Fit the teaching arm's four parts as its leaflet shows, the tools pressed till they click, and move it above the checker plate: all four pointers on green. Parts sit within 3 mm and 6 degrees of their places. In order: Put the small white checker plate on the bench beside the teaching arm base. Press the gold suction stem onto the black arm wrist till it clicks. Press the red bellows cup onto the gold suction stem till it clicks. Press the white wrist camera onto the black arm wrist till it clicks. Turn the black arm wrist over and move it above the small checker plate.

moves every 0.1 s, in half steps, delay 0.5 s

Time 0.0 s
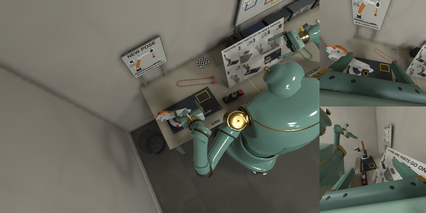C567 R611742410404509474474489596110e711789403 L484730330468554578592497540110e503762251

hold
R501496498 L501496498e507494494
R501486498e505482497 L501486498e520478480
R501472498e509464494 L501474496e528458472
R501460496502500501500e508452490 L502462493502500499500e529446468
R501452496e506446490 L503452495e525436469
R501444498e505440495 L501444498e518428473
R502448499e503446495 L500448500501500502500e513434478
R500456500e502452493 L500456500e510444481
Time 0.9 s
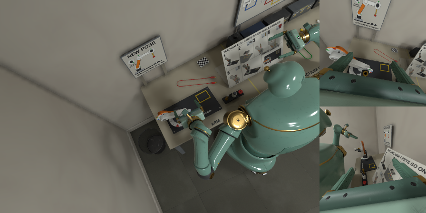C567 R611740409404508474474489596110e711787403 L484728330468554578592497540110e504760249

R500458500e502454491 L499458498e508448483
R500456500e502452491 L501458498e508446483
R502456499e502452491 L502456499e508444483
R502460499e502454491 L500458500e507446486
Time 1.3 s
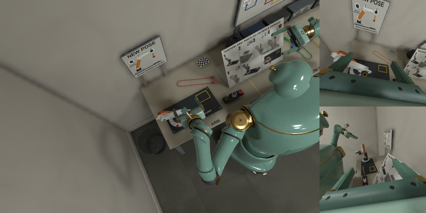C567 R612729409404508474473488596110e712776402 L484717329468554578592497540110e509746243

R500462500e502458491 L500462500e505450486
R500460500e500456492 L500462500e505448486
R500460500e500454492 L500458500e505444486
R500460500e502454491 L500458500e505444486
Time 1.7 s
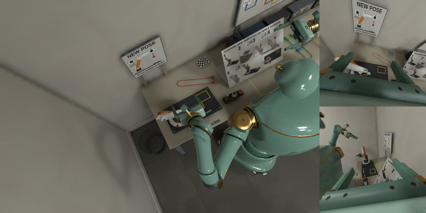C567 R611720409404508474473488596110e713766400 L484708329468554578592498540110e511734239

R500460500e500452494 L500458500e507444486
R500460500e500454494 L500460500e507444488
R501460502e500454494 L500460500e507444488
R501460502e500454494 L501460502e507440488
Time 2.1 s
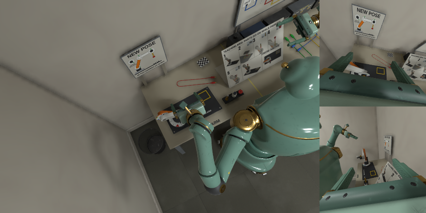C567 R612712409404508474473488596110e713756399 L484700329468554578592498540110e512722236

R500464500499500498500e502454491 L501464502499500498500e511442487
R498474501e503462489 L500474500e513448486
R499488502e504478493 L498488501e513466488
R501496502498500501500e503492497 Le509484496
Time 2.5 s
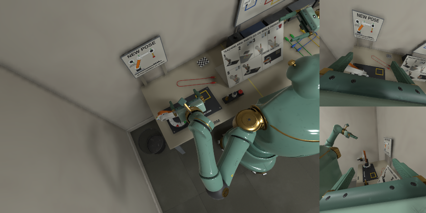C567 R611704409404508474473488596110e713747397 L484691330468554578592498540110e513710233

hold
hold
R499498498
L501498498500500500488
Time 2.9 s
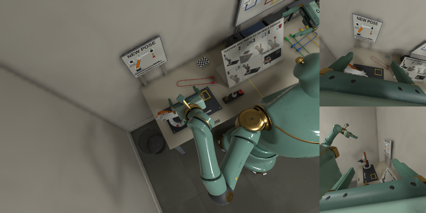C567 R611697409404509474473488596110e713737395 L484685330468554578592497540110e515698231

L504508514500502500500
L508524537498506501500
L514540561496510501500
L516554578496512501500
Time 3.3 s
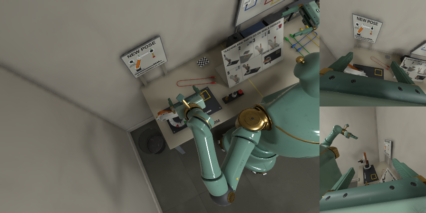C567 R611697410404508474473489596110e714736395 L484685330468554578592497540110e516696230

L519560588496514501500
L522562591498516501500
L522562591498516501500
L519562590496516501500
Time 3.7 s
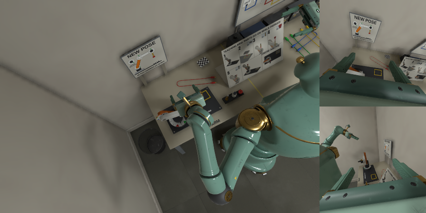C567 R611697409404508474473489596110e714737395 L485688335470555578593498537098e514696231

L519564590496514499500
L520564592496514499500
L520562592496516501500
L522562591498516501500
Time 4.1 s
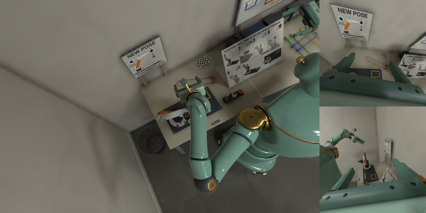C567 R611697410404508474473489596110e714736395 L489701354478557579596499527098e503693240

L521564590498514501500
L521566588496514501500
L520570584496514501500
L519572582496516501500
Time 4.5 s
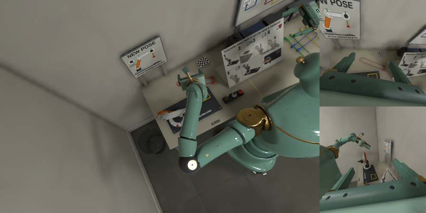C567 R611697410404508474473489596110e714736395 L493715373487560579599499516098e488694257

L517574580496512499500e494550586
L516580576491504498500
L515582573485492498500
L514588569479480497500
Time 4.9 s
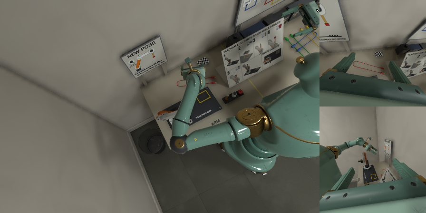C567 R611697410404509474473489596110e714736395 L498729392496562578600500505098e478705279

L512590563476474496500
L511592559474472494500
L512594555472470495500
L512596553472470495500
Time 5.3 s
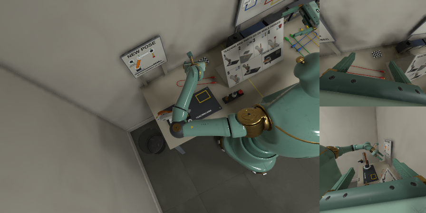C567 R611697410404509474473489596110e714736395 L501745409501567574600499499098e477716298

L513598550474470494500
L513598548474470494500e559522592
L512592546476472494500e562506589
L511582543478476495500e565496584
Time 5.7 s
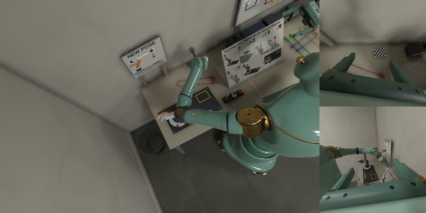C567 R611697410404509474473489596110e714736395 L504765422493579561598496517098e482726319

L508562531483482498500e558496565
L505540519487486499500e545502544
L501520510e527504524
L499508504e511502510
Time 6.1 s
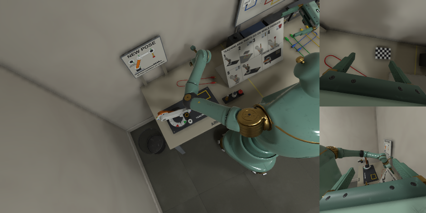C567 R611697410404509474473489596110e714736395 L507786433486590541592497538098e493732338

L498500501500498500500
hold
hold
L504500501
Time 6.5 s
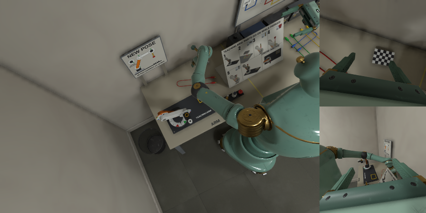C567 R611697410404508474473489596110e714736395 L509798439484594528587500549098e505732352

L516512514
L530524527
L538536534
L533540531
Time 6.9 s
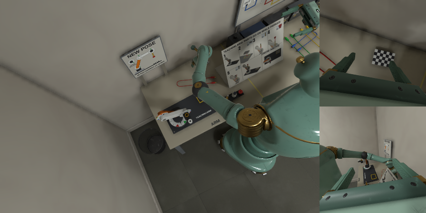C567 R611697410404508474473489596110e714736395 L509799439483595528586500550098e507732354

L520536520
L508528508
L501516502
hold
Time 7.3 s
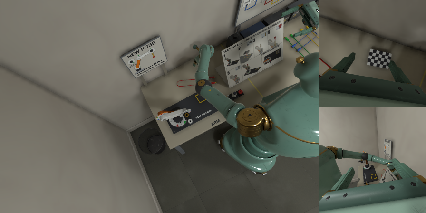C567 R611697410404508474473489596110e714736395 L513802443484595528586500550098e511733357

hold
hold
hold
hold
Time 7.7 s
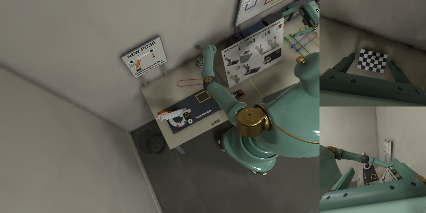C567 R611697410404508474473489596110e714736395 L517810447483595528586500550098e522736362

L501498498500500500465
hold
hold
L500500500
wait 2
L494474491
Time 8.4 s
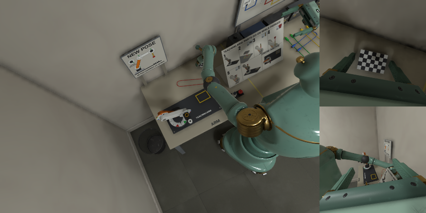C567 R611697410404508474473489596110e714736395 L517810447483595528587500550093e522737362

L484450479
L467440453500502500500
L458442426499504498500
L457446408499504498500
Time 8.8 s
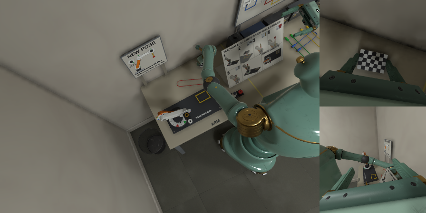C567 R611697410404508474473489596110e714736395 L517810447483595528586500550076e522737362

L468450401498504499500
L487462396498504501500
L507470393498506501500
L525480388498506499500
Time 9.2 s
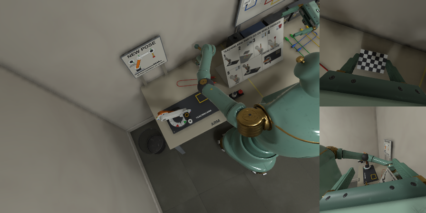C567 R611697410404508474473489596110e714736395 L514802442483594528587501550076e511734357

L533488390498504499500
L538498393498504499500
L540510392498504499500
L539524395
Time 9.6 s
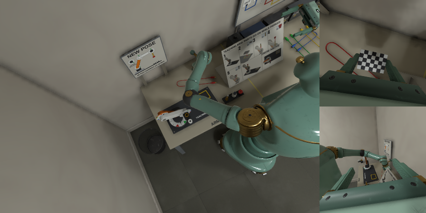C567 R611697410404508474473489596110e714736395 L507791423484594530588500547076e492728339

L538534399
L532538417
L525536438e494488485
L520532451e489454515
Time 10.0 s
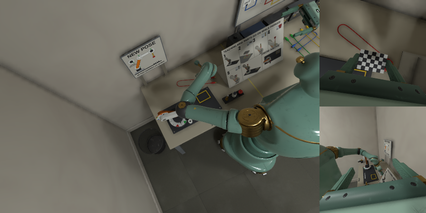C567 R611697410404508474473489596110e714736395 L513789400485594530590500544076e483726323

L515524461e492440531
L509516471e496444534
Le499468521
hold
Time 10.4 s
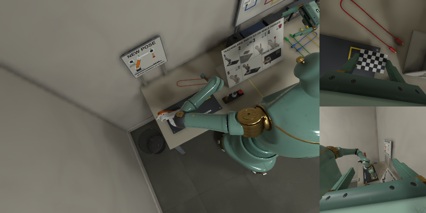C567 R611697409404508474473489596110e714736395 L520795380486594530590500543076e481728311

L499500498
hold
hold
L483504506499500498500
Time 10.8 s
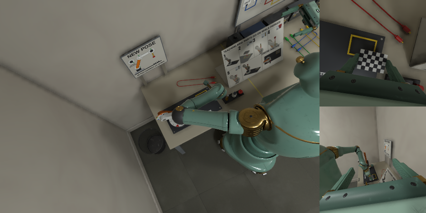C567 R611697410404508474473489596110e714736395 L524801372486594530590500543076e479718316

L462508514497500495500
L453510516497500495500
L453510516498500494500
L462508512498500494500
L473506507
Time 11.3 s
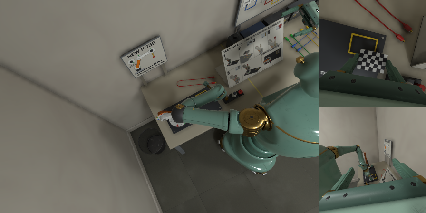C567 R611697410404508474473489596110e714736395 L524801371486595529590500543076e479717317

L487506505
L496508501
L502506499
L500504500
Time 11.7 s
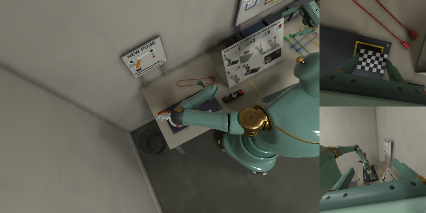C567 R611697410404508474473489596110e714736395 L515803375490596527590498542076e478716313

L496502501
L494502502
L496502501501500504500
L498504501504500507500e500496508
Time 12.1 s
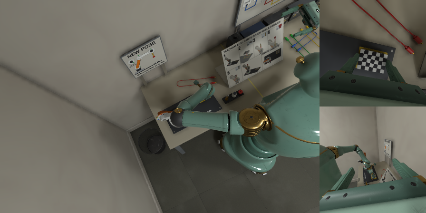C567 R611697410404508474473489596110e714736395 L511805376491596527590497543076e478716312

L500504500504500509500e500498508
L502502499504500507500
L502502499503500503500
hold
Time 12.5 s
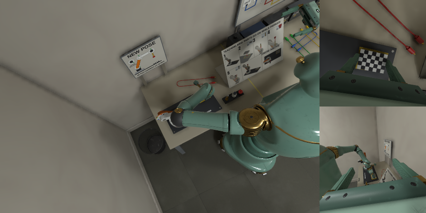C567 R611697410404508474473489596110e714736395 L511806376491596527590496543076e478716312

hold
L500498500
hold
hold
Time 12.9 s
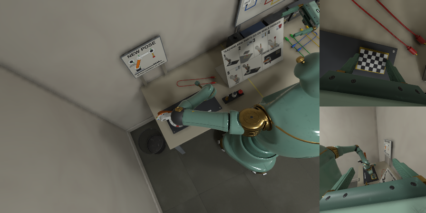C567 R611697410404508474473489596110e714736395 L511807376486595529590500543076e478717313

L500500500500500500516
hold
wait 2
L501486498
L501464496
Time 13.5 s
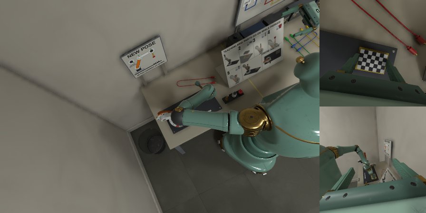C567 R611697410404508474473489596110e714736395 L511807376486595529590500543076e478717313

L498442501502500501500
L492424508507500504500
L485414521514502507500
L478408533521504509500
L471404541524504512500e494466470
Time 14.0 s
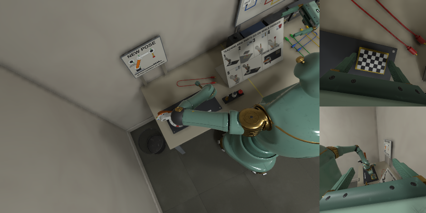C567 R611697410404508474473489596110e714736395 L511806376486595529590500543092e478717313

L467402542526502512500
L469400541526502512500
L471400539526502512500
L470400535526502512500
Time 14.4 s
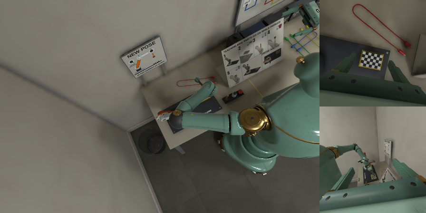C567 R611697410404508474473489596110e714736395 L509791378484592535591500542092e477711307

L471398530521498511500
L472398528517496510500
L474398525517496508500
L473396522517496508500e500476492
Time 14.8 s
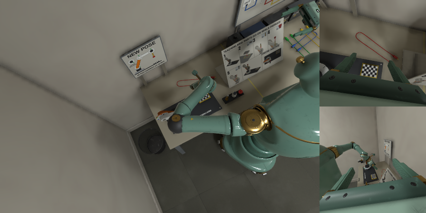C567 R611697410404508474473489596110e714736395 L503771386478583551592500540092e476705301

L472396520517494508500e503476495
L474402519516494506500e504478499
L478414518514496507500
L483432513510498506500
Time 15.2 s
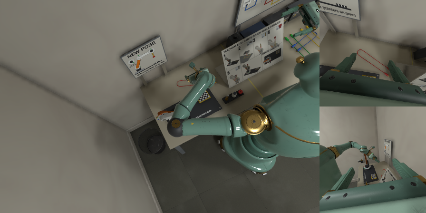C567 R611697410404508474473489596110e714736395 L497749393471572563591501541092e476702297

L489452507507498504500
L495472503505498503500
hold
L498498501
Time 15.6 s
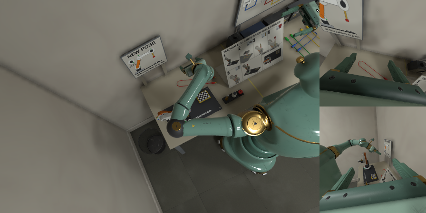C567 R611697410404508474473489596110e714736395 L492728397466563570590500544092e476697295

hold
hold
B499501501
B497504504
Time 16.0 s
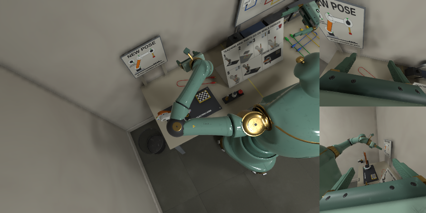C567 R611697410404508474473489596110e714736395 L489717399463558573589500545092e476695296

B493508508
B488513512
B484518517
B481522521
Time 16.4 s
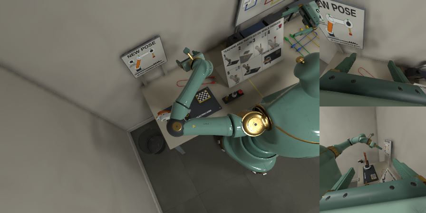C567 R611697410404508474473489596110e714736395 L489717399462557573589500546092e476695296

B478525524
B475529528
B472532531
B469534533
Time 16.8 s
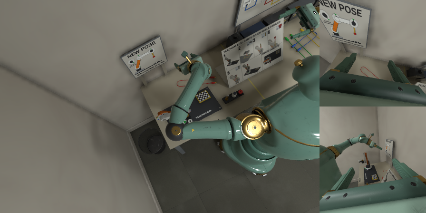C567 R607697406404508472471489595110e710736393 L485717393461557572588501547092e475695289

B467536535
B465538537
B465539538
B465539538
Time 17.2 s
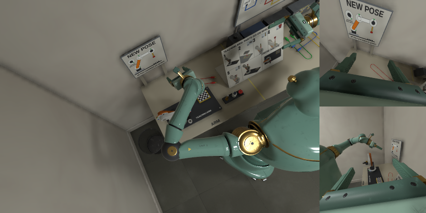C567 R594697393407508465465489593110e697736387 L473717372456557569584501553092e470695267

B465538537
L502498501 B465538537
B466537536
B468535534
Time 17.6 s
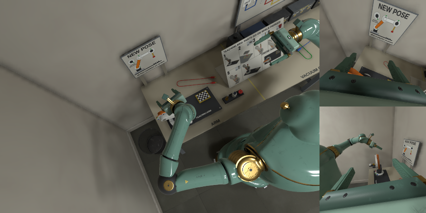C567 R576697372411508456455489589110e679736377 L458717338449557564579500562092e465695234

B471533532
B473530529
B476527526
B479524522
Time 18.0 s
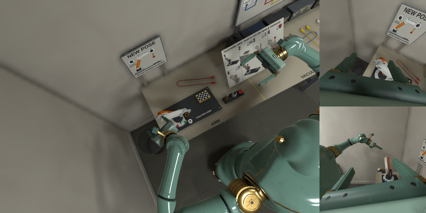C567 R559697347416508446446489583110e661736364 L445717301442557558571500570092e464695198

B483520519
B487515515
B491510510
B495506505
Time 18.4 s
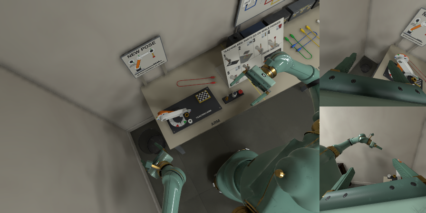C567 R546697324421508439438489578110e647736351 L438717268437557553564500576092e467695167

hold
hold
hold
hold
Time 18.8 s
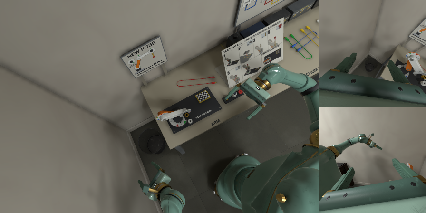C567 R540697310425509434434489574110e639736342 L435717247434557549560500580092e470695149

hold
hold
hold
Re507492502
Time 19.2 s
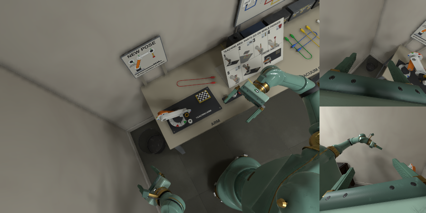C567 R539697308426508434433489574110e637736341 L435717244434557548559500581092e470695146

Re518474506
Re527460509
R502500499500500500460e529456509
R501510510497506503460e535474499
R498524523490516509460
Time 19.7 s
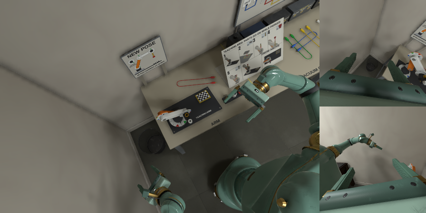C567 R539697308426508434433489574110e637736341 L435717244434557548559500581092e470695146

R494544541484530510470
R492558556482542511500
R492570566486548508500
R495576569491552504500
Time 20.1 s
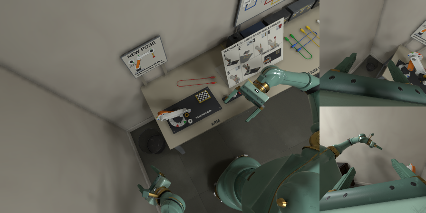C567 R539697308426509434433489574089e642730342 L435717244434557548559500581092e470695146

R497582569493554498500
R497586567494554493500
R501592566493554489500
R504596563493552487500
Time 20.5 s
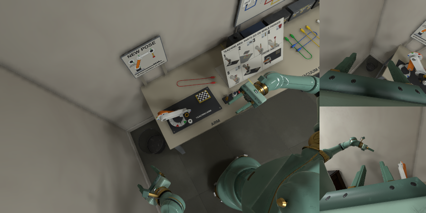C567 R538706316414497449450493586040e653733337 L435717244434557548559500581092e470695146

R512598563492552484500
R518604561493552479500
R523610556490550476500
R525612549489548472500
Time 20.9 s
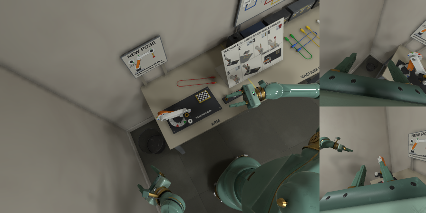C567 R537723330401496485485498599040e663732331 L435717244434557548559500581092e470695146

R528612542486546469500
R528612536484544469500
R531608531482542470500
R536604528480542470500
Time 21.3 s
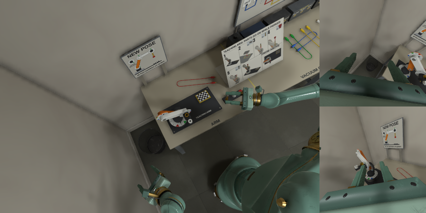C567 R539744343403507522523503597040e663724334 L435717244434557548559500581092e470695146

R537594523480540472500
R533584516481536476500
R525562510485530481500
R516540506491520488500
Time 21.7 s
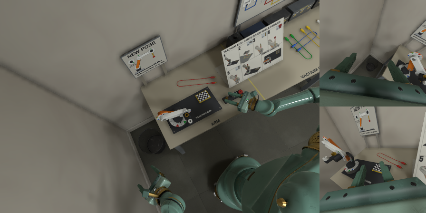C567 R545767353419529550554504584040e659732334 L435717244434557548559500581092e470695146

R509522504494512493500
hold
hold
hold
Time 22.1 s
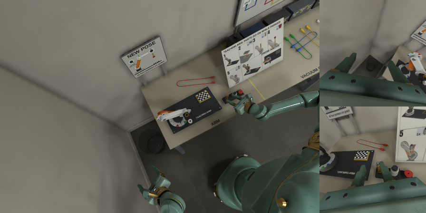C567 R553787357443551564575502566040e654742332 L435717244434557548559500581092e470695146

hold
hold
R498502501
R491514513
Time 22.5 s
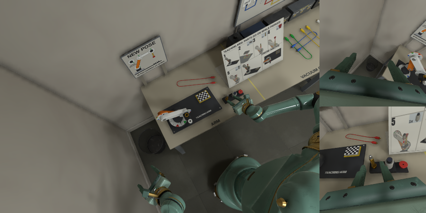C567 R555793358453557567582500558040e651746331 L435717244434557548559500581092e470695146

R481528523
R475536531500498500500
R474536534
R480528528
R486516518
R494506510
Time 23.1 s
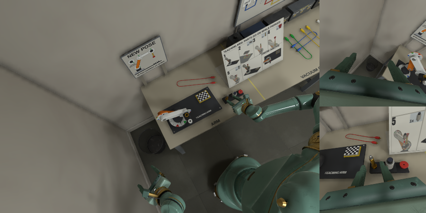C567 R555794359453557567582500557040e650747331 L435717244434557548559500581092e470695146

R499502502
hold
hold
hold
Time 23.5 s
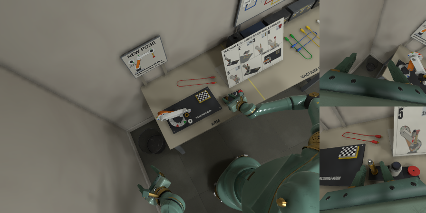C567 R549802366452557567581500558040e645750330 L435717244434557548559500581092e470695146

R502500499500500500460
hold
hold
hold
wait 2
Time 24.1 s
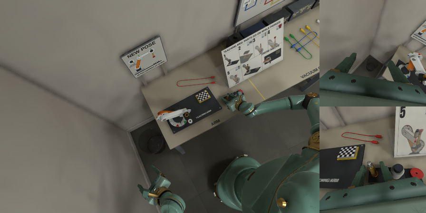C567 R549803367452557567581500558040e644750330 L435717244434557548559500581092e470695146

R500484500
R499462498
R492438494
R478420485500498500500
R462416473500496500500
R447420462500494500500
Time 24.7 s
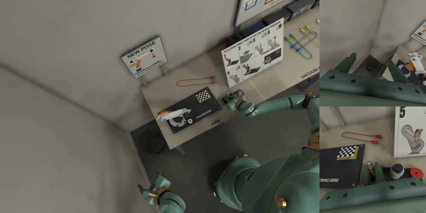C567 R549803367452557567581500558013e644750330 L435717244434557548559500581092e470695146

R438424458
R435426455500494500500
R436426455500494500500
R437426456500494500500
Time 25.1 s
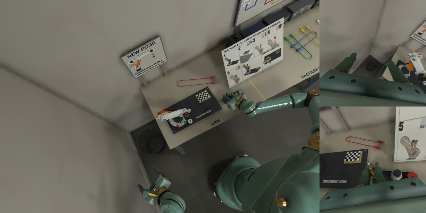C567 R547792366452557566581500559013e644747333 L435717244434557548559500581092e470695146

R437426456500494500500
R437426456500494500500
R435428455501494502500
R432430454501494502500
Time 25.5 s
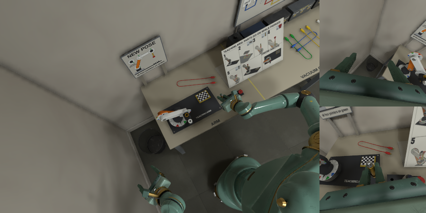C567 R534775357450558564579500562013e633750334 L435717244434557548559500581092e470695146

R431444458
R431466466500496500500
R440486474500496500500
R456494482501496502500
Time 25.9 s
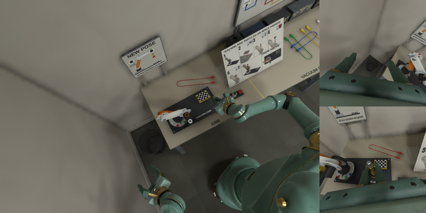C567 R521760349447558562576500565013e616751334 L435717244434557548559500581092e470695146

R477498490
hold
R500500500
hold
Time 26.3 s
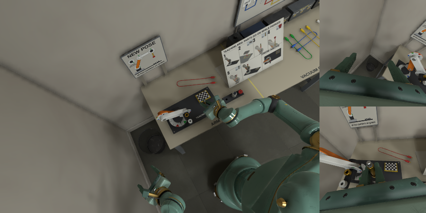C567 R506749340445558560574500568013e596749331 L435717244434557548559500581092e470695146

hold
hold
hold
hold
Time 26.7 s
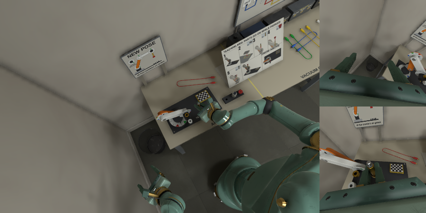C567 R500748338443557559573500569013e591748329 L435717244434557548559500581092e470695146

R483500490
R462500481
R445498473
R438498469
R441500470
R450502476
R469506483500498500500
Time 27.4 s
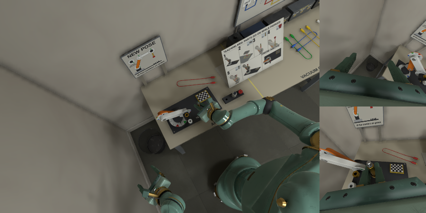C567 R498748337443557559573500569013e590748329 L435717244434557548559500581092e470695146

R485510489
R495508495
hold
hold
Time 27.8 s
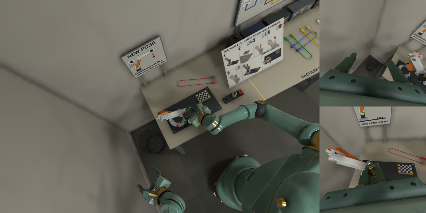C567 R486749332444557560573500569013e579745323 L435717244434557548559500581092e470695146

hold
hold
hold
hold
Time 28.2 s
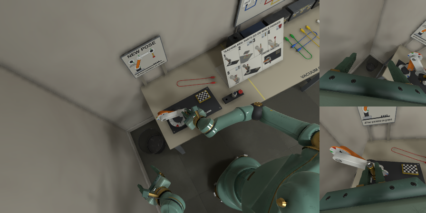C567 R481750330443557559572500569013e575744321 L435717244434557548559500581092e470695146

hold
R502498499
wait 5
R500502500
R500506500
R502508499
R502506499
R502508499
R500510500
R500510500
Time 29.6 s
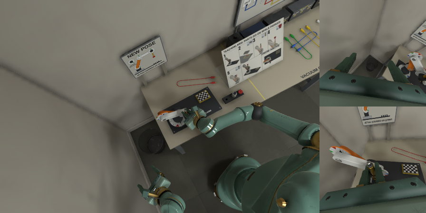C567 R481751330443557559572500569013e576744321 L435717244434557548559500581092e470695146

R500508500
R502508499
R502508499
R500508500
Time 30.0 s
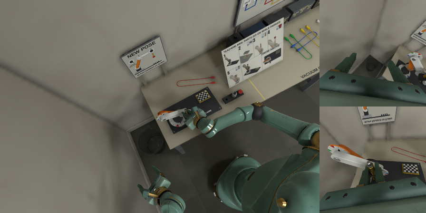C567 R481752330443557559572500569013e576745321 L435717244434557548559500581092e470695146

hold
hold
hold
R500500500
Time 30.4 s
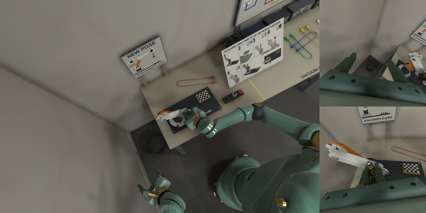C567 R481754330443557559572500569013e577746321 L435717244434557548559500581092e470695146

hold
hold
hold
hold
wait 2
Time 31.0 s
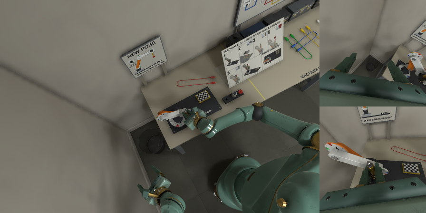C567 R481754330443557559572500569013e577746321 L435717244434557548559500581092e470695146

hold
R500498500500500500519
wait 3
R505496497
R516486483
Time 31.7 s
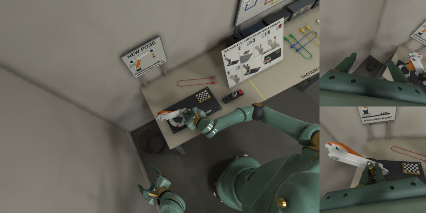C567 R481754330443557559572500569014e577746321 L435717244434557548559500581092e470695146

R532476473
R553470474
R572472490
R587482517500498500500
R594498537
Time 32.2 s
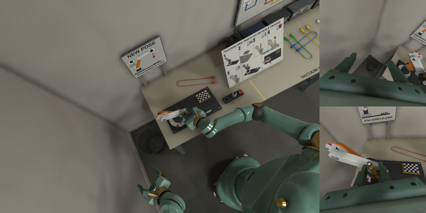C567 R482754330443557559572500569032e577746321 L435717244434557548559500581092e470695146

R597510549499498498500
R597516549499498498500
R595524548500498500500
R593534546500498500500
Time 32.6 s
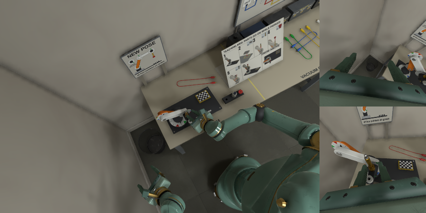C567 R492748325443557559572500569032e581750321 L434717244434557548559500581092e470695146

R590546545499496498500
R586552544
R583556540500498500500
R580560539500496500500
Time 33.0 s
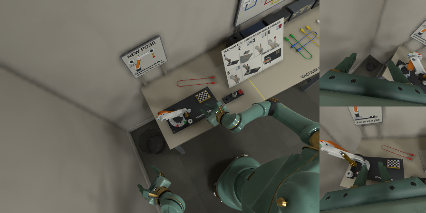C567 R512749334442557558570500571032e600753329 L435717244434557548559500581092e470695146

R580560539
R581560541502498499500
R580560539502496499500
R580560539
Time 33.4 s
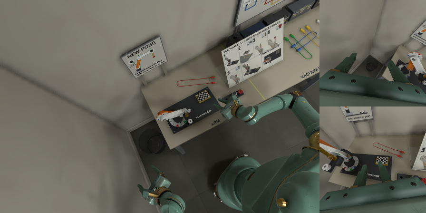C567 R530758343440557556569500573032e628750335 L435717244434557548559500581092e470695146

R580560539498496501500
R580560539
R580558539500496500500
R578558538
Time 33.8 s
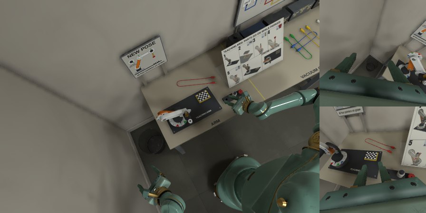C567 R547771351439557555567500574032e652739334 L435717244434557548559500581092e470695146

R571554535499498498500
R559544530499498498500
R543530522
R528520513
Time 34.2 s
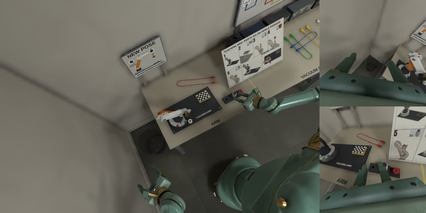C567 R565784359438557554565500576032e666725332 L435717244434557548559500581092e470695146

hold
R504502501500500500500
hold
hold
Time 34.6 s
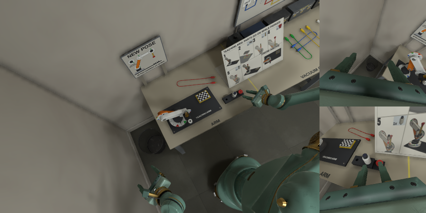C567 R579795366437558552564500577032e670718331 L435717244434557548559500581092e470695146

hold
R488510511500508500500
R474524521500516500500
R465532526500514500500
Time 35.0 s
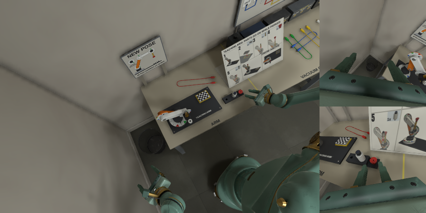C567 R583798368437558552564500577032e670717331 L435717244434557548559500581092e470695146

R466532527
R473526524
R482518517
R490508509
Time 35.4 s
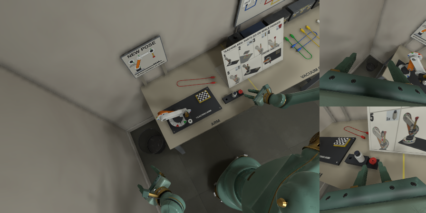C567 R582800369439558554566500575032e670719330 L435717244434557548559500581092e470695146

hold
hold
hold
hold
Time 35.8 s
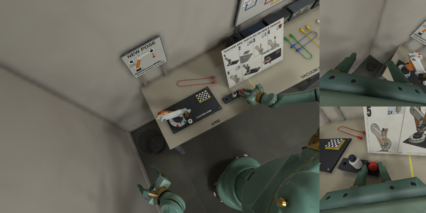C567 R575806375441558557570500572032e665732330 L435717244434557548559500581092e470695146

R500498500500500500481
hold
hold
hold
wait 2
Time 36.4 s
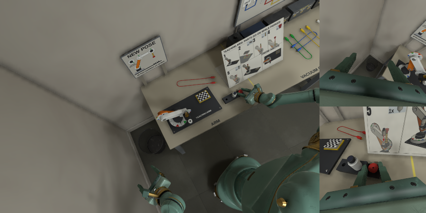C567 R574807376441558557570500572032e664734330 L435717244434557548559500581092e470695146

R501486498
R501458498
R499430498
R498410499
R485404491
R468406479
R448416468501502502500
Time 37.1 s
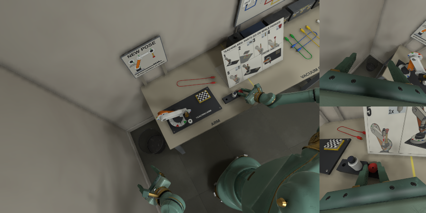C567 R574806376441558557570500572026e664733330 L435717244434557548559500581092e470695146

R432426460
R424432454
R422434454500500500500
R422434454
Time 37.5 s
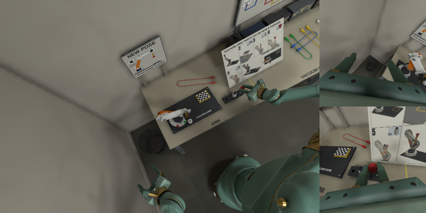C567 R573788375442558557570500572026e667720332 L435717244434557548559500581092e470695146

R421436452500502500500
R421434452
R421434452
R421434452
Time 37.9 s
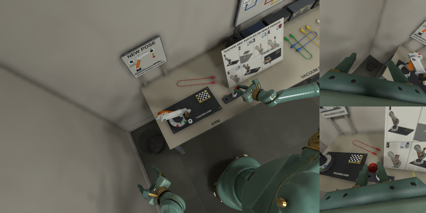C567 R560772367442557558570500571026e662724335 L435717244434557548559500581092e470695146

R421436452
R423434452500502500500
R424434454
R421436452
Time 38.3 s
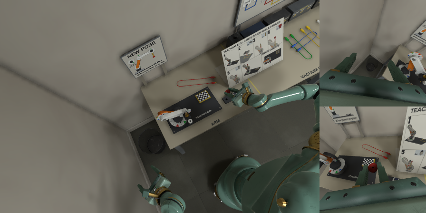C567 R543759357442557558571500571026e646737338 L435717244434557548559500581092e470695146

R419440453
R414450454
R406470456
R407490460501502502500
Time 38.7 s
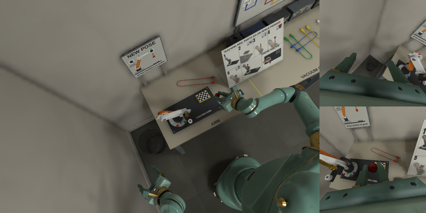C567 R526745348443557558571500570026e619742340 L435717244434557548559500581092e470695146

R413506467
R430514477
R453512485
R476508494
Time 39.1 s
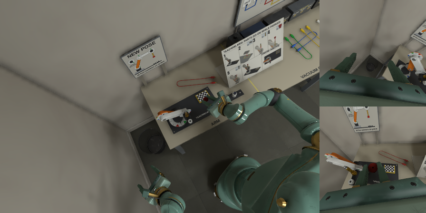C567 R509733338443558559572500570026e594738336 L435717244434557548559500581092e470695146

R491504498
hold
hold
hold
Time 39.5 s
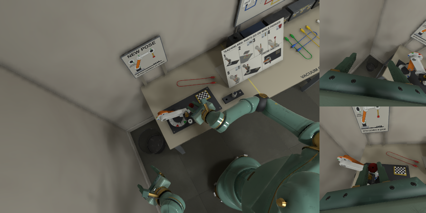C567 R490733331444557560573499569026e577735329 L434717244434557548559500581092e470695146

hold
hold
hold
R492500492
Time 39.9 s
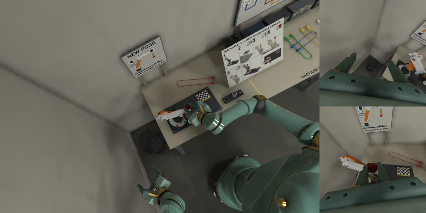C567 R487734330443557559572500569026e575734328 L435717244434557548559500581092e470695146

R483500484
R483504484
R489508490
hold
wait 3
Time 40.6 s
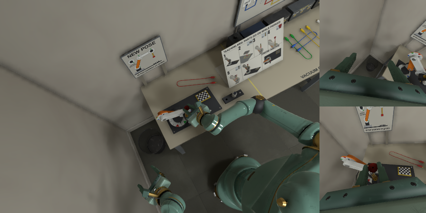C567 R485734329443557559572500569026e574734327 L435717244434557548559500581092e470695146

R501500498
R502504499
R502508499
R500508500
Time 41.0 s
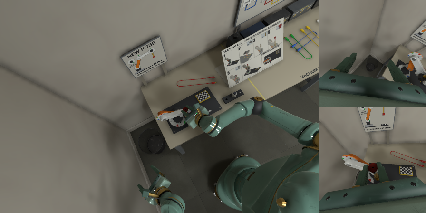C567 R484735328443557559572500569026e573734326 L435717244434557548559500581092e470695146

R500508500
R500510500
R500510500
R500512500
R500510500
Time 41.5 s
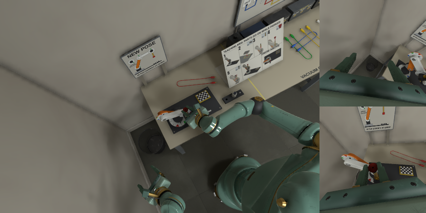C567 R484736328443557559572500569026e573735326 L435717244434557548559500581092e470695146

R500510500
hold
hold
R500500500500500500500
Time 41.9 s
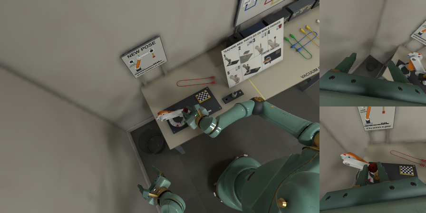C567 R484738328443557560572500569026e574735326 L435717244434557548559500581092e470695146

hold
hold
hold
hold
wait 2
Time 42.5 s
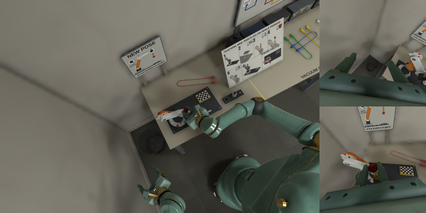C567 R484738328443556560572500569026e574736326 L435717244434557548559500581092e470695146

hold
R502498499500500500522
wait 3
R503498497
R516488483498500499500
R534476473
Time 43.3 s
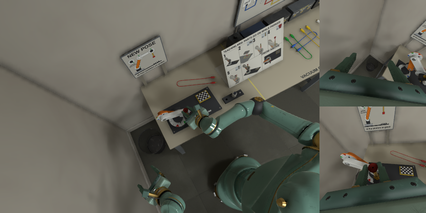C567 R484738328443556560572499569043e574736326 L435717244434557548559500581092e470695146

R557468475
R577470492500502500500
R592484519500504500500
R600500542499506498500
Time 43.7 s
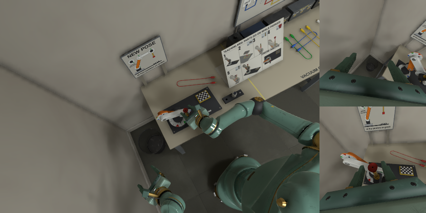C567 R484738327443556560572499569048e574736326 L435717244434557548559500581092e470695146

R602514552499506498500
R600526552
R594542550500506500500
R587556550
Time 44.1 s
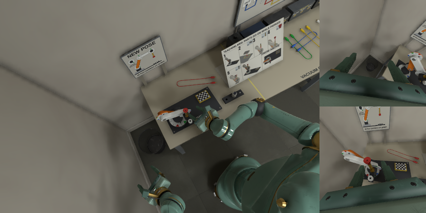C567 R497732323443557559572500569048e576739325 L435717244434557548559500581092e470695146

R580570545499506498500
R573580541
R568586538499504498500
R566584539502504499500
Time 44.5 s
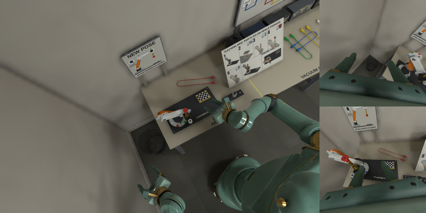C567 R518736333445557561574501567048e594746332 L435717244434557548559500581092e470695146

R566584539502504499500
R566584539500504500500
R566586539500504500500
R566586539500504500500
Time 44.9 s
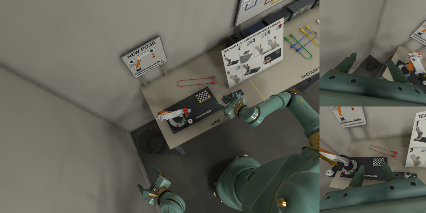C567 R534751342447557563577500564048e620748336 L435717244434557548559500581092e470695146

R565584537500504500500
R565582537500504500500
R560576534500504500500
R551566528
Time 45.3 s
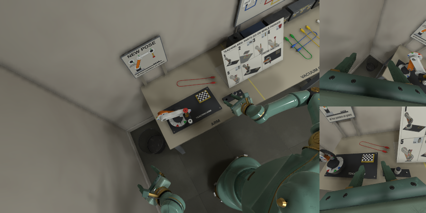C567 R548769350449557564579500562048e643744335 L435717244434557548559500581092e470695146

R536548520499502498500
R524530512
R512512505500502500500
hold
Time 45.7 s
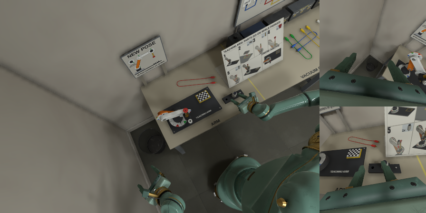C567 R562787358451557566580500560048e657737333 L435717244434557548559500581092e470695146

hold
hold
hold
R489512515
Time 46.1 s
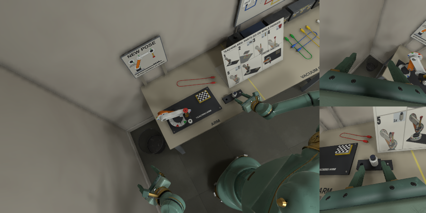C567 R569796362452557567581500559048e661735331 L435717244434557548559500581092e470695146

R477524531
R471532541
R471532541
R478526533
R485516521
hold
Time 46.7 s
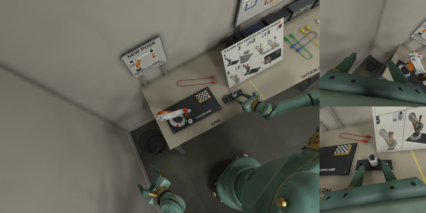C567 R568797363452557567581500558048e660736331 L435717244434557548559500581092e470695146

R499502502
R502500499
hold
hold
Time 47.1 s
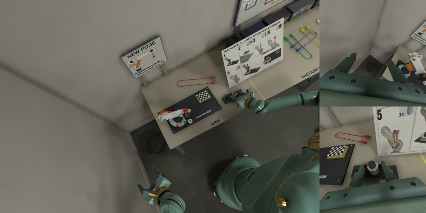C567 R562804371452557567581500558048e654742331 L435717244434557548559500581092e470695146

hold
R500498500500500500466
hold
hold
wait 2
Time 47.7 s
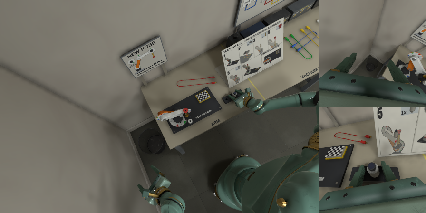C567 R562805372452557567581500558048e653743331 L435717244434557548559500581092e470695146

hold
R500486500
R500460500
R492434492
R477420477500498500500
R457418464
R441426449500496500500
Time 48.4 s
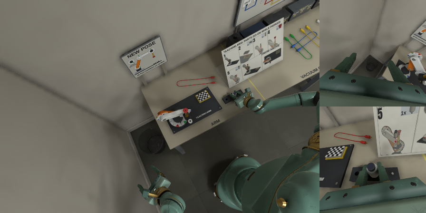C567 R562804373452557567581500558027e653743331 L435717244434557548559500581092e470695146

R431434441500496500500
R428438438500496500500
R428438438500496500500
R430436438500494500500
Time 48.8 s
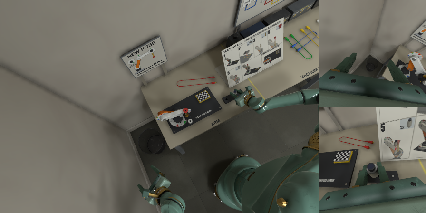C567 R559793370452557567581500559027e655739333 L435717244434557548559500581092e470695146

R430436438
R431436440500496500500
R431436440500496500500
R430436438500496500500
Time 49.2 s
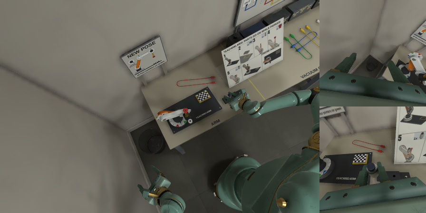C567 R546778359450557565579500561027e644744335 L435717244434557548559500581092e470695146

R428440438501496502500
R426442439501496502500
R421454442500494500500
R410470447500494500500
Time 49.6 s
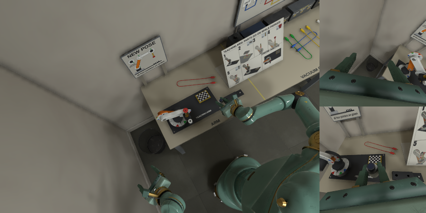C567 R531765346448557563577499563027e625752334 L435717244434557548559500581092e470695146

R407490454
R414508464501496502500
R432514476501496502500
R453512485499496502500
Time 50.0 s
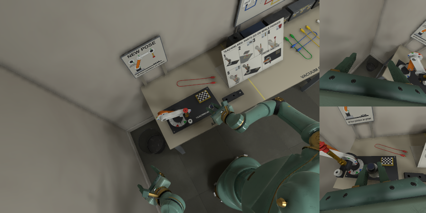C567 R515752334446557562575500566027e602755328 L435717244434557548559500581092e470695146

R473508492
hold
hold
hold
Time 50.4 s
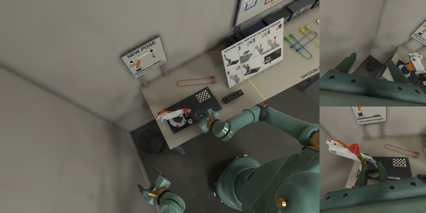C567 R496749324445557560574499568027e583751322 L434717244434557548559500581092e470695146

hold
hold
hold
hold
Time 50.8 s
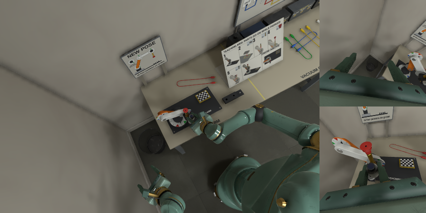C567 R489751322443557559572500569027e579749320 L435717244434557548559500581092e470695146

R492500492
R484500486
R484502486
R492506492
R497504497
hold
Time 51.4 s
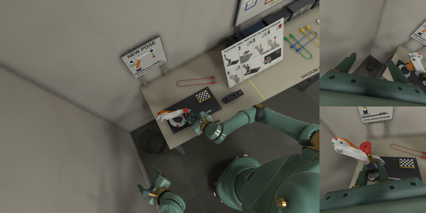C567 R489751322443557559572500569027e579749320 L435717244434557548559500581092e470695146

hold
hold
R502502499
R502504499
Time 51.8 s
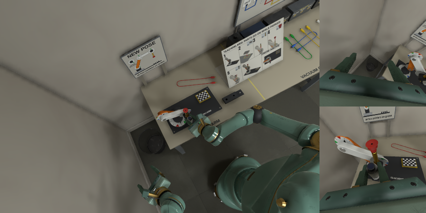C567 R486752320443557559572500569027e576749318 L434717244434557548559500581092e470695146

R502506499
R500508500
R500508500
R502508499
R500510500
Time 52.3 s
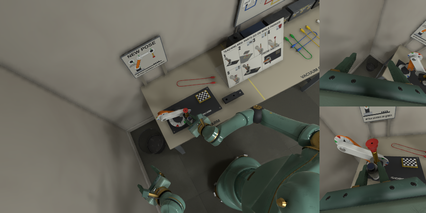C567 R486753320443557559572500569027e576749318 L435717244434557548559500581092e470695146

R500510500
R500508500
R500512500
R500512500
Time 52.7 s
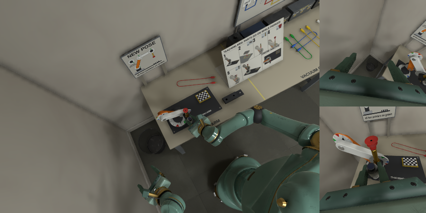C567 R486754320443557559572500569027e577749318 L435717244434557548559500581092e470695146

R500500500500500500500
hold
hold
hold
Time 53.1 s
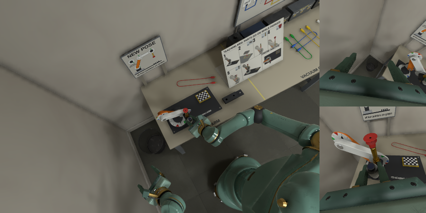C567 R486756320443557559572500569027e578750319 L435717244434557548559500581092e470695146

hold
hold
R500500500499500498535
hold
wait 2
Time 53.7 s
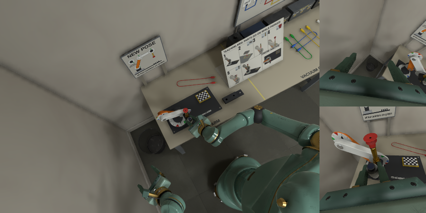C567 R486756320443557559572500569027e578750319 L435717244434557548559500581092e470695146

R502498499
R515486486
R529472470501500502500
R532476463497514521500
R528494464493532543500
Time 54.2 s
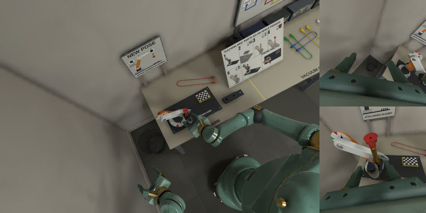C567 R486756320444558559572500569062e577750318 L435717244434557548559500581092e470695146

R519514470488548565500
R511526479485558578500
R508534483485562585500
R510536483485560585500
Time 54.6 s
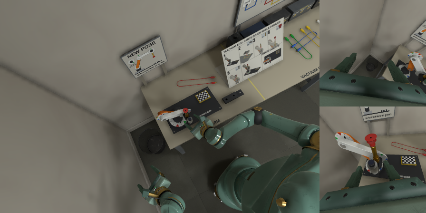C567 R490752316443556560573502568062e578751317 L435717244434557548559500581092e470695146

R508532483480546588500e506530434
R503526487472530592500e512524458
R500522494469518595500e520522472
R499520496467512597500e520520474
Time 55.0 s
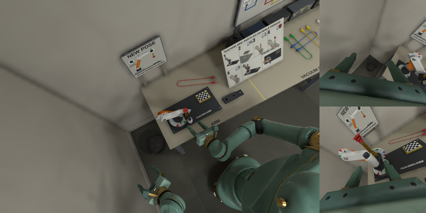C567 R493756311445535576581545537062e580762306 L435717244434557548559500581092e470695146

R498518494466510600500e520516474
R500518494466510600500e515516469
R501518496466510598500e510514466
R500516500463508596500
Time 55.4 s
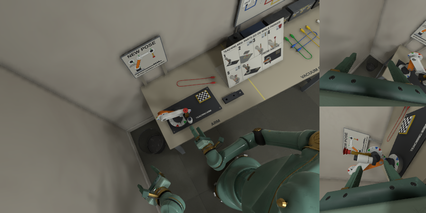C567 R494762308454517587542591504062e581769293 L435717244434557548559500581092e470695146

R498510501461504595500
R501504502456502594500
R501500504457500588500e503504481
R499500504461500580500e500498500
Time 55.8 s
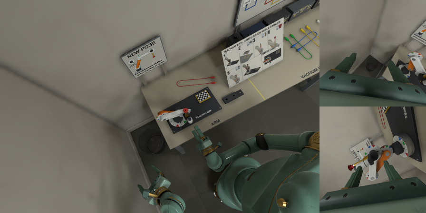C567 R494766307454504589471594480062e585773286 L435717244434557548559500581092e470695146

R499500502471500561500
R499500502481500540500
R500500500490500519500
R500498500496500507500
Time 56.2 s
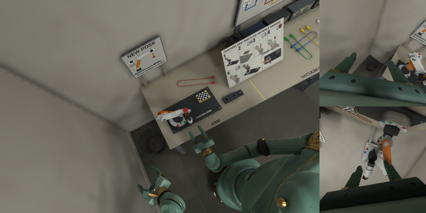C567 R493768307456500590419544461062e586775279 L435717244434557548559500581092e470695146

hold
hold
hold
R491500523
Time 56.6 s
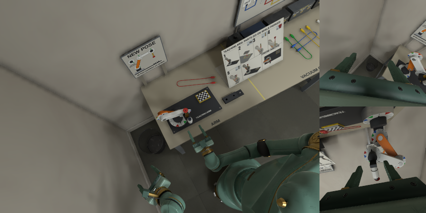C567 R493768308457499590410502457062e586775278 L435717244434557548559500581092e470695146

R481500544
R471502561
R468500566e476480543
R469500564
R473500555
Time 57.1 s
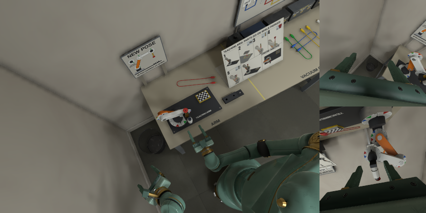C567 R493768308457500590410500457062e586775277 L435717244434557548559500581092e470695146

R481498540
R489498528
R493500514
hold
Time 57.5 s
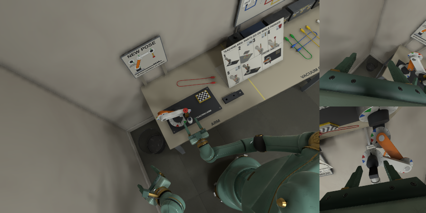C567 R487768321457499590410500457062e582772284 L435717244434557548559500581092e470695146

hold
R502498499
R502498499500500500460
R502500499500500500460
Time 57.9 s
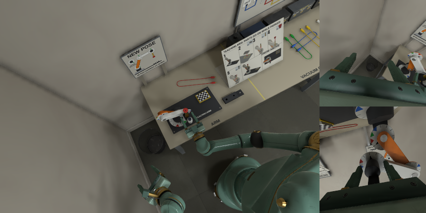C567 R483768329457499590410500457062e578768289 L435717244434557548559500581092e470695146

R502500499500500500460
hold
hold
hold
hold
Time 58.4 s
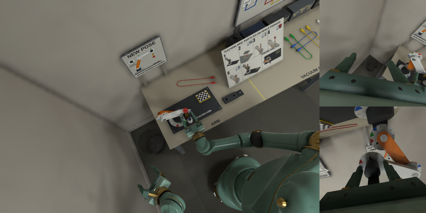C567 R483768330457500590410500457044e578768289 L435717244434557548559500581092e470695146

hold
R509492504507496486500
R520484511515494471500
R534474520524492457500
R546470527530492449500e550504564
R554470531533494446500e551498569
R559474534535496445500
R557476535538496447500
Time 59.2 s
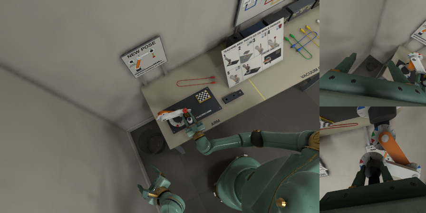C567 R483768330455500590411507456038e579769290 L434717244434557548559500581092e470695146

R550476533540496448500
R543476532540494448500
R542478533540494448500e542468566
R540480535540494448500e540460568
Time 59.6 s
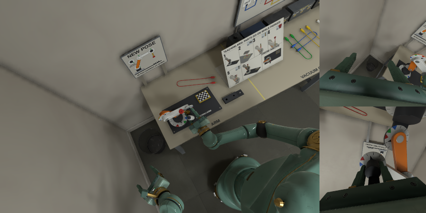C567 R489762335447501585425546452038e588769302 L433717244434557548559500581092e470695146

R537480538541492450500
R537478540543492450500
R535480540543494452500
R533482541544494453500
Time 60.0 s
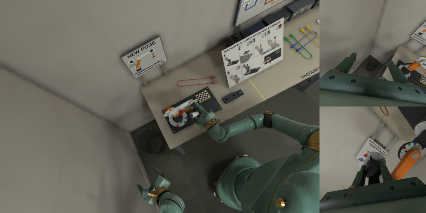C567 R496758341441501581453581465038e597766314 L434717244434557548559500581092e470695146

R530482544546492453500e538440550
R531482546548494454500e537438548
R533482549549494456500
R532484550549494456500
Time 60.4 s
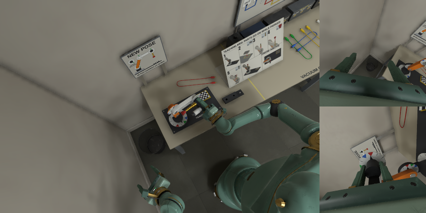C567 R501755347435501576488599489038e605757328 L434717244434557548559500581092e470695146

R527484549549494458500
R523486548551494458500
R524484552553494459500
R524484552554494461500e526448520
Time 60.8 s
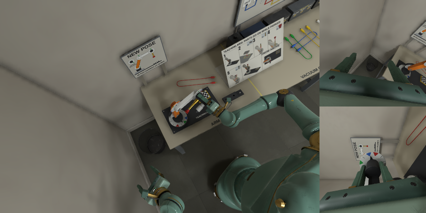C567 R505753354430502571521596519038e611745337 L434717244434557548559500581092e470695146

R524486552554492463500e521448517
R519488551554492463500
R519490549555492465500
R518490547552494468500
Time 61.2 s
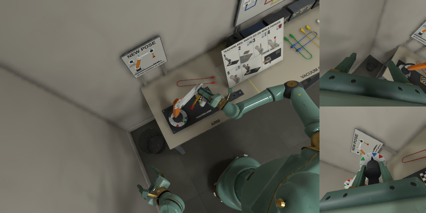C567 R508751362425503566546573550037e617735343 L434717244434557548559500581092e470695146

R517490543546494471500
R515490535536496480500
R515492525524498488500
R513494517513500495500
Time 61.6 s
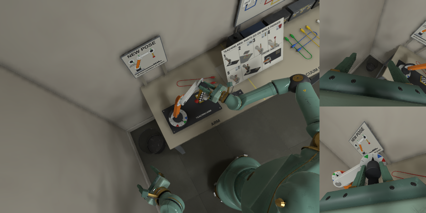C567 R509750370420502560557536574037e621725347 L434717244434557548559500581092e470695146

R514494515
hold
hold
hold
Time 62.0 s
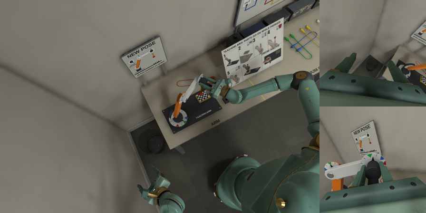C567 R510750376417502556556504583037e622720348 L434717244434557548559500581092e470695146

R516494514512502497500
R516494514518502491500
R514494513522502488500
R514492513522502488500
R514494515518502491500
R516494514515502494500
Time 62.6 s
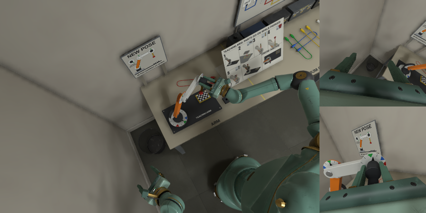C567 R510750376417502556556501583037e622719348 L434717244434557548559500581092e470695146

hold
Re504490501
hold
hold
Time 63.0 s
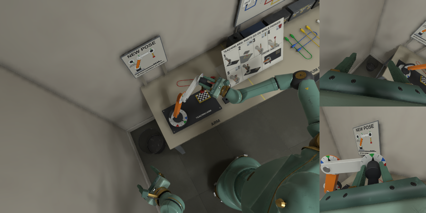C567 R510750376417502556555487582037e621719348 L434717244434557548559500581092e470695146

hold
hold
R511494512504502501533
R508496508
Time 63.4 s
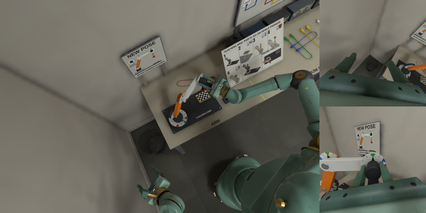C567 R510750376417502556555482582037e621718348 L434717244434557548559500581092e470695146

R499500496
R493502489
R506500484
R527498476
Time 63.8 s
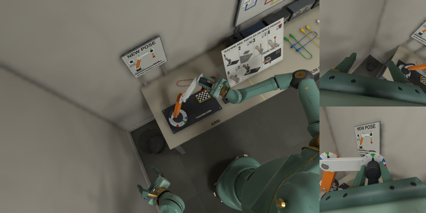C567 R510750376417501556555481581040e621717348 L434717244434557548559500581092e470695146

R550496468
R564492459
R572486452
R574480450
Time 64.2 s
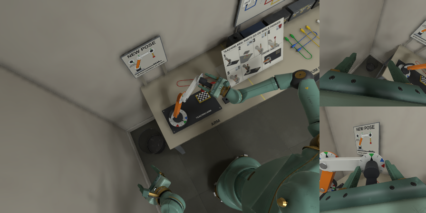C567 R510750376418500557556480581070e621718348 L434717244434557548559500581092e470695146

R566476454
R558476462e555482490
R540480473
R524486481
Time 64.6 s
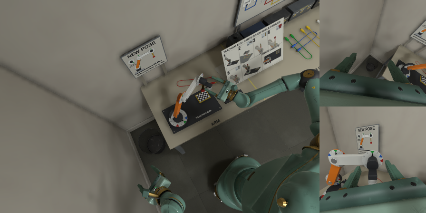C567 R521749368418500557556480581070e629718348 L435717244434557548559500581092e470695146

R512494491
hold
hold
R500498500
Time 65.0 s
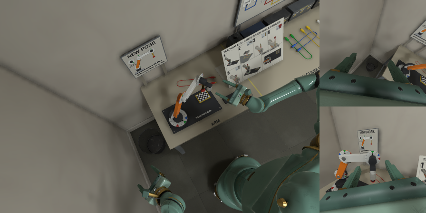C567 R534745359418501557556480581070e643715346 L435717244434557548559500581092e470695146

hold
hold
hold
hold
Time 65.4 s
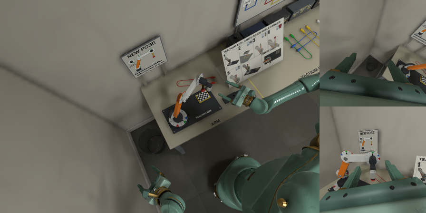C567 R537744358418500557556480581070e646714345 L435717244434557548559500581092e470695146

hold
hold
hold
hold
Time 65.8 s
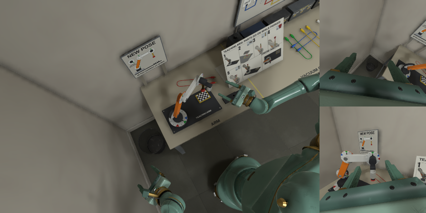C567 R537743358418500557556480581070e646714345 L435717244434557548559500581092e470695146

hold
hold
hold
hold
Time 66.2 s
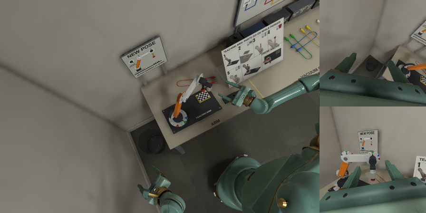C567 R537743358418500557556480581070e646714345 L435717244434557548559500581092e470695146

done
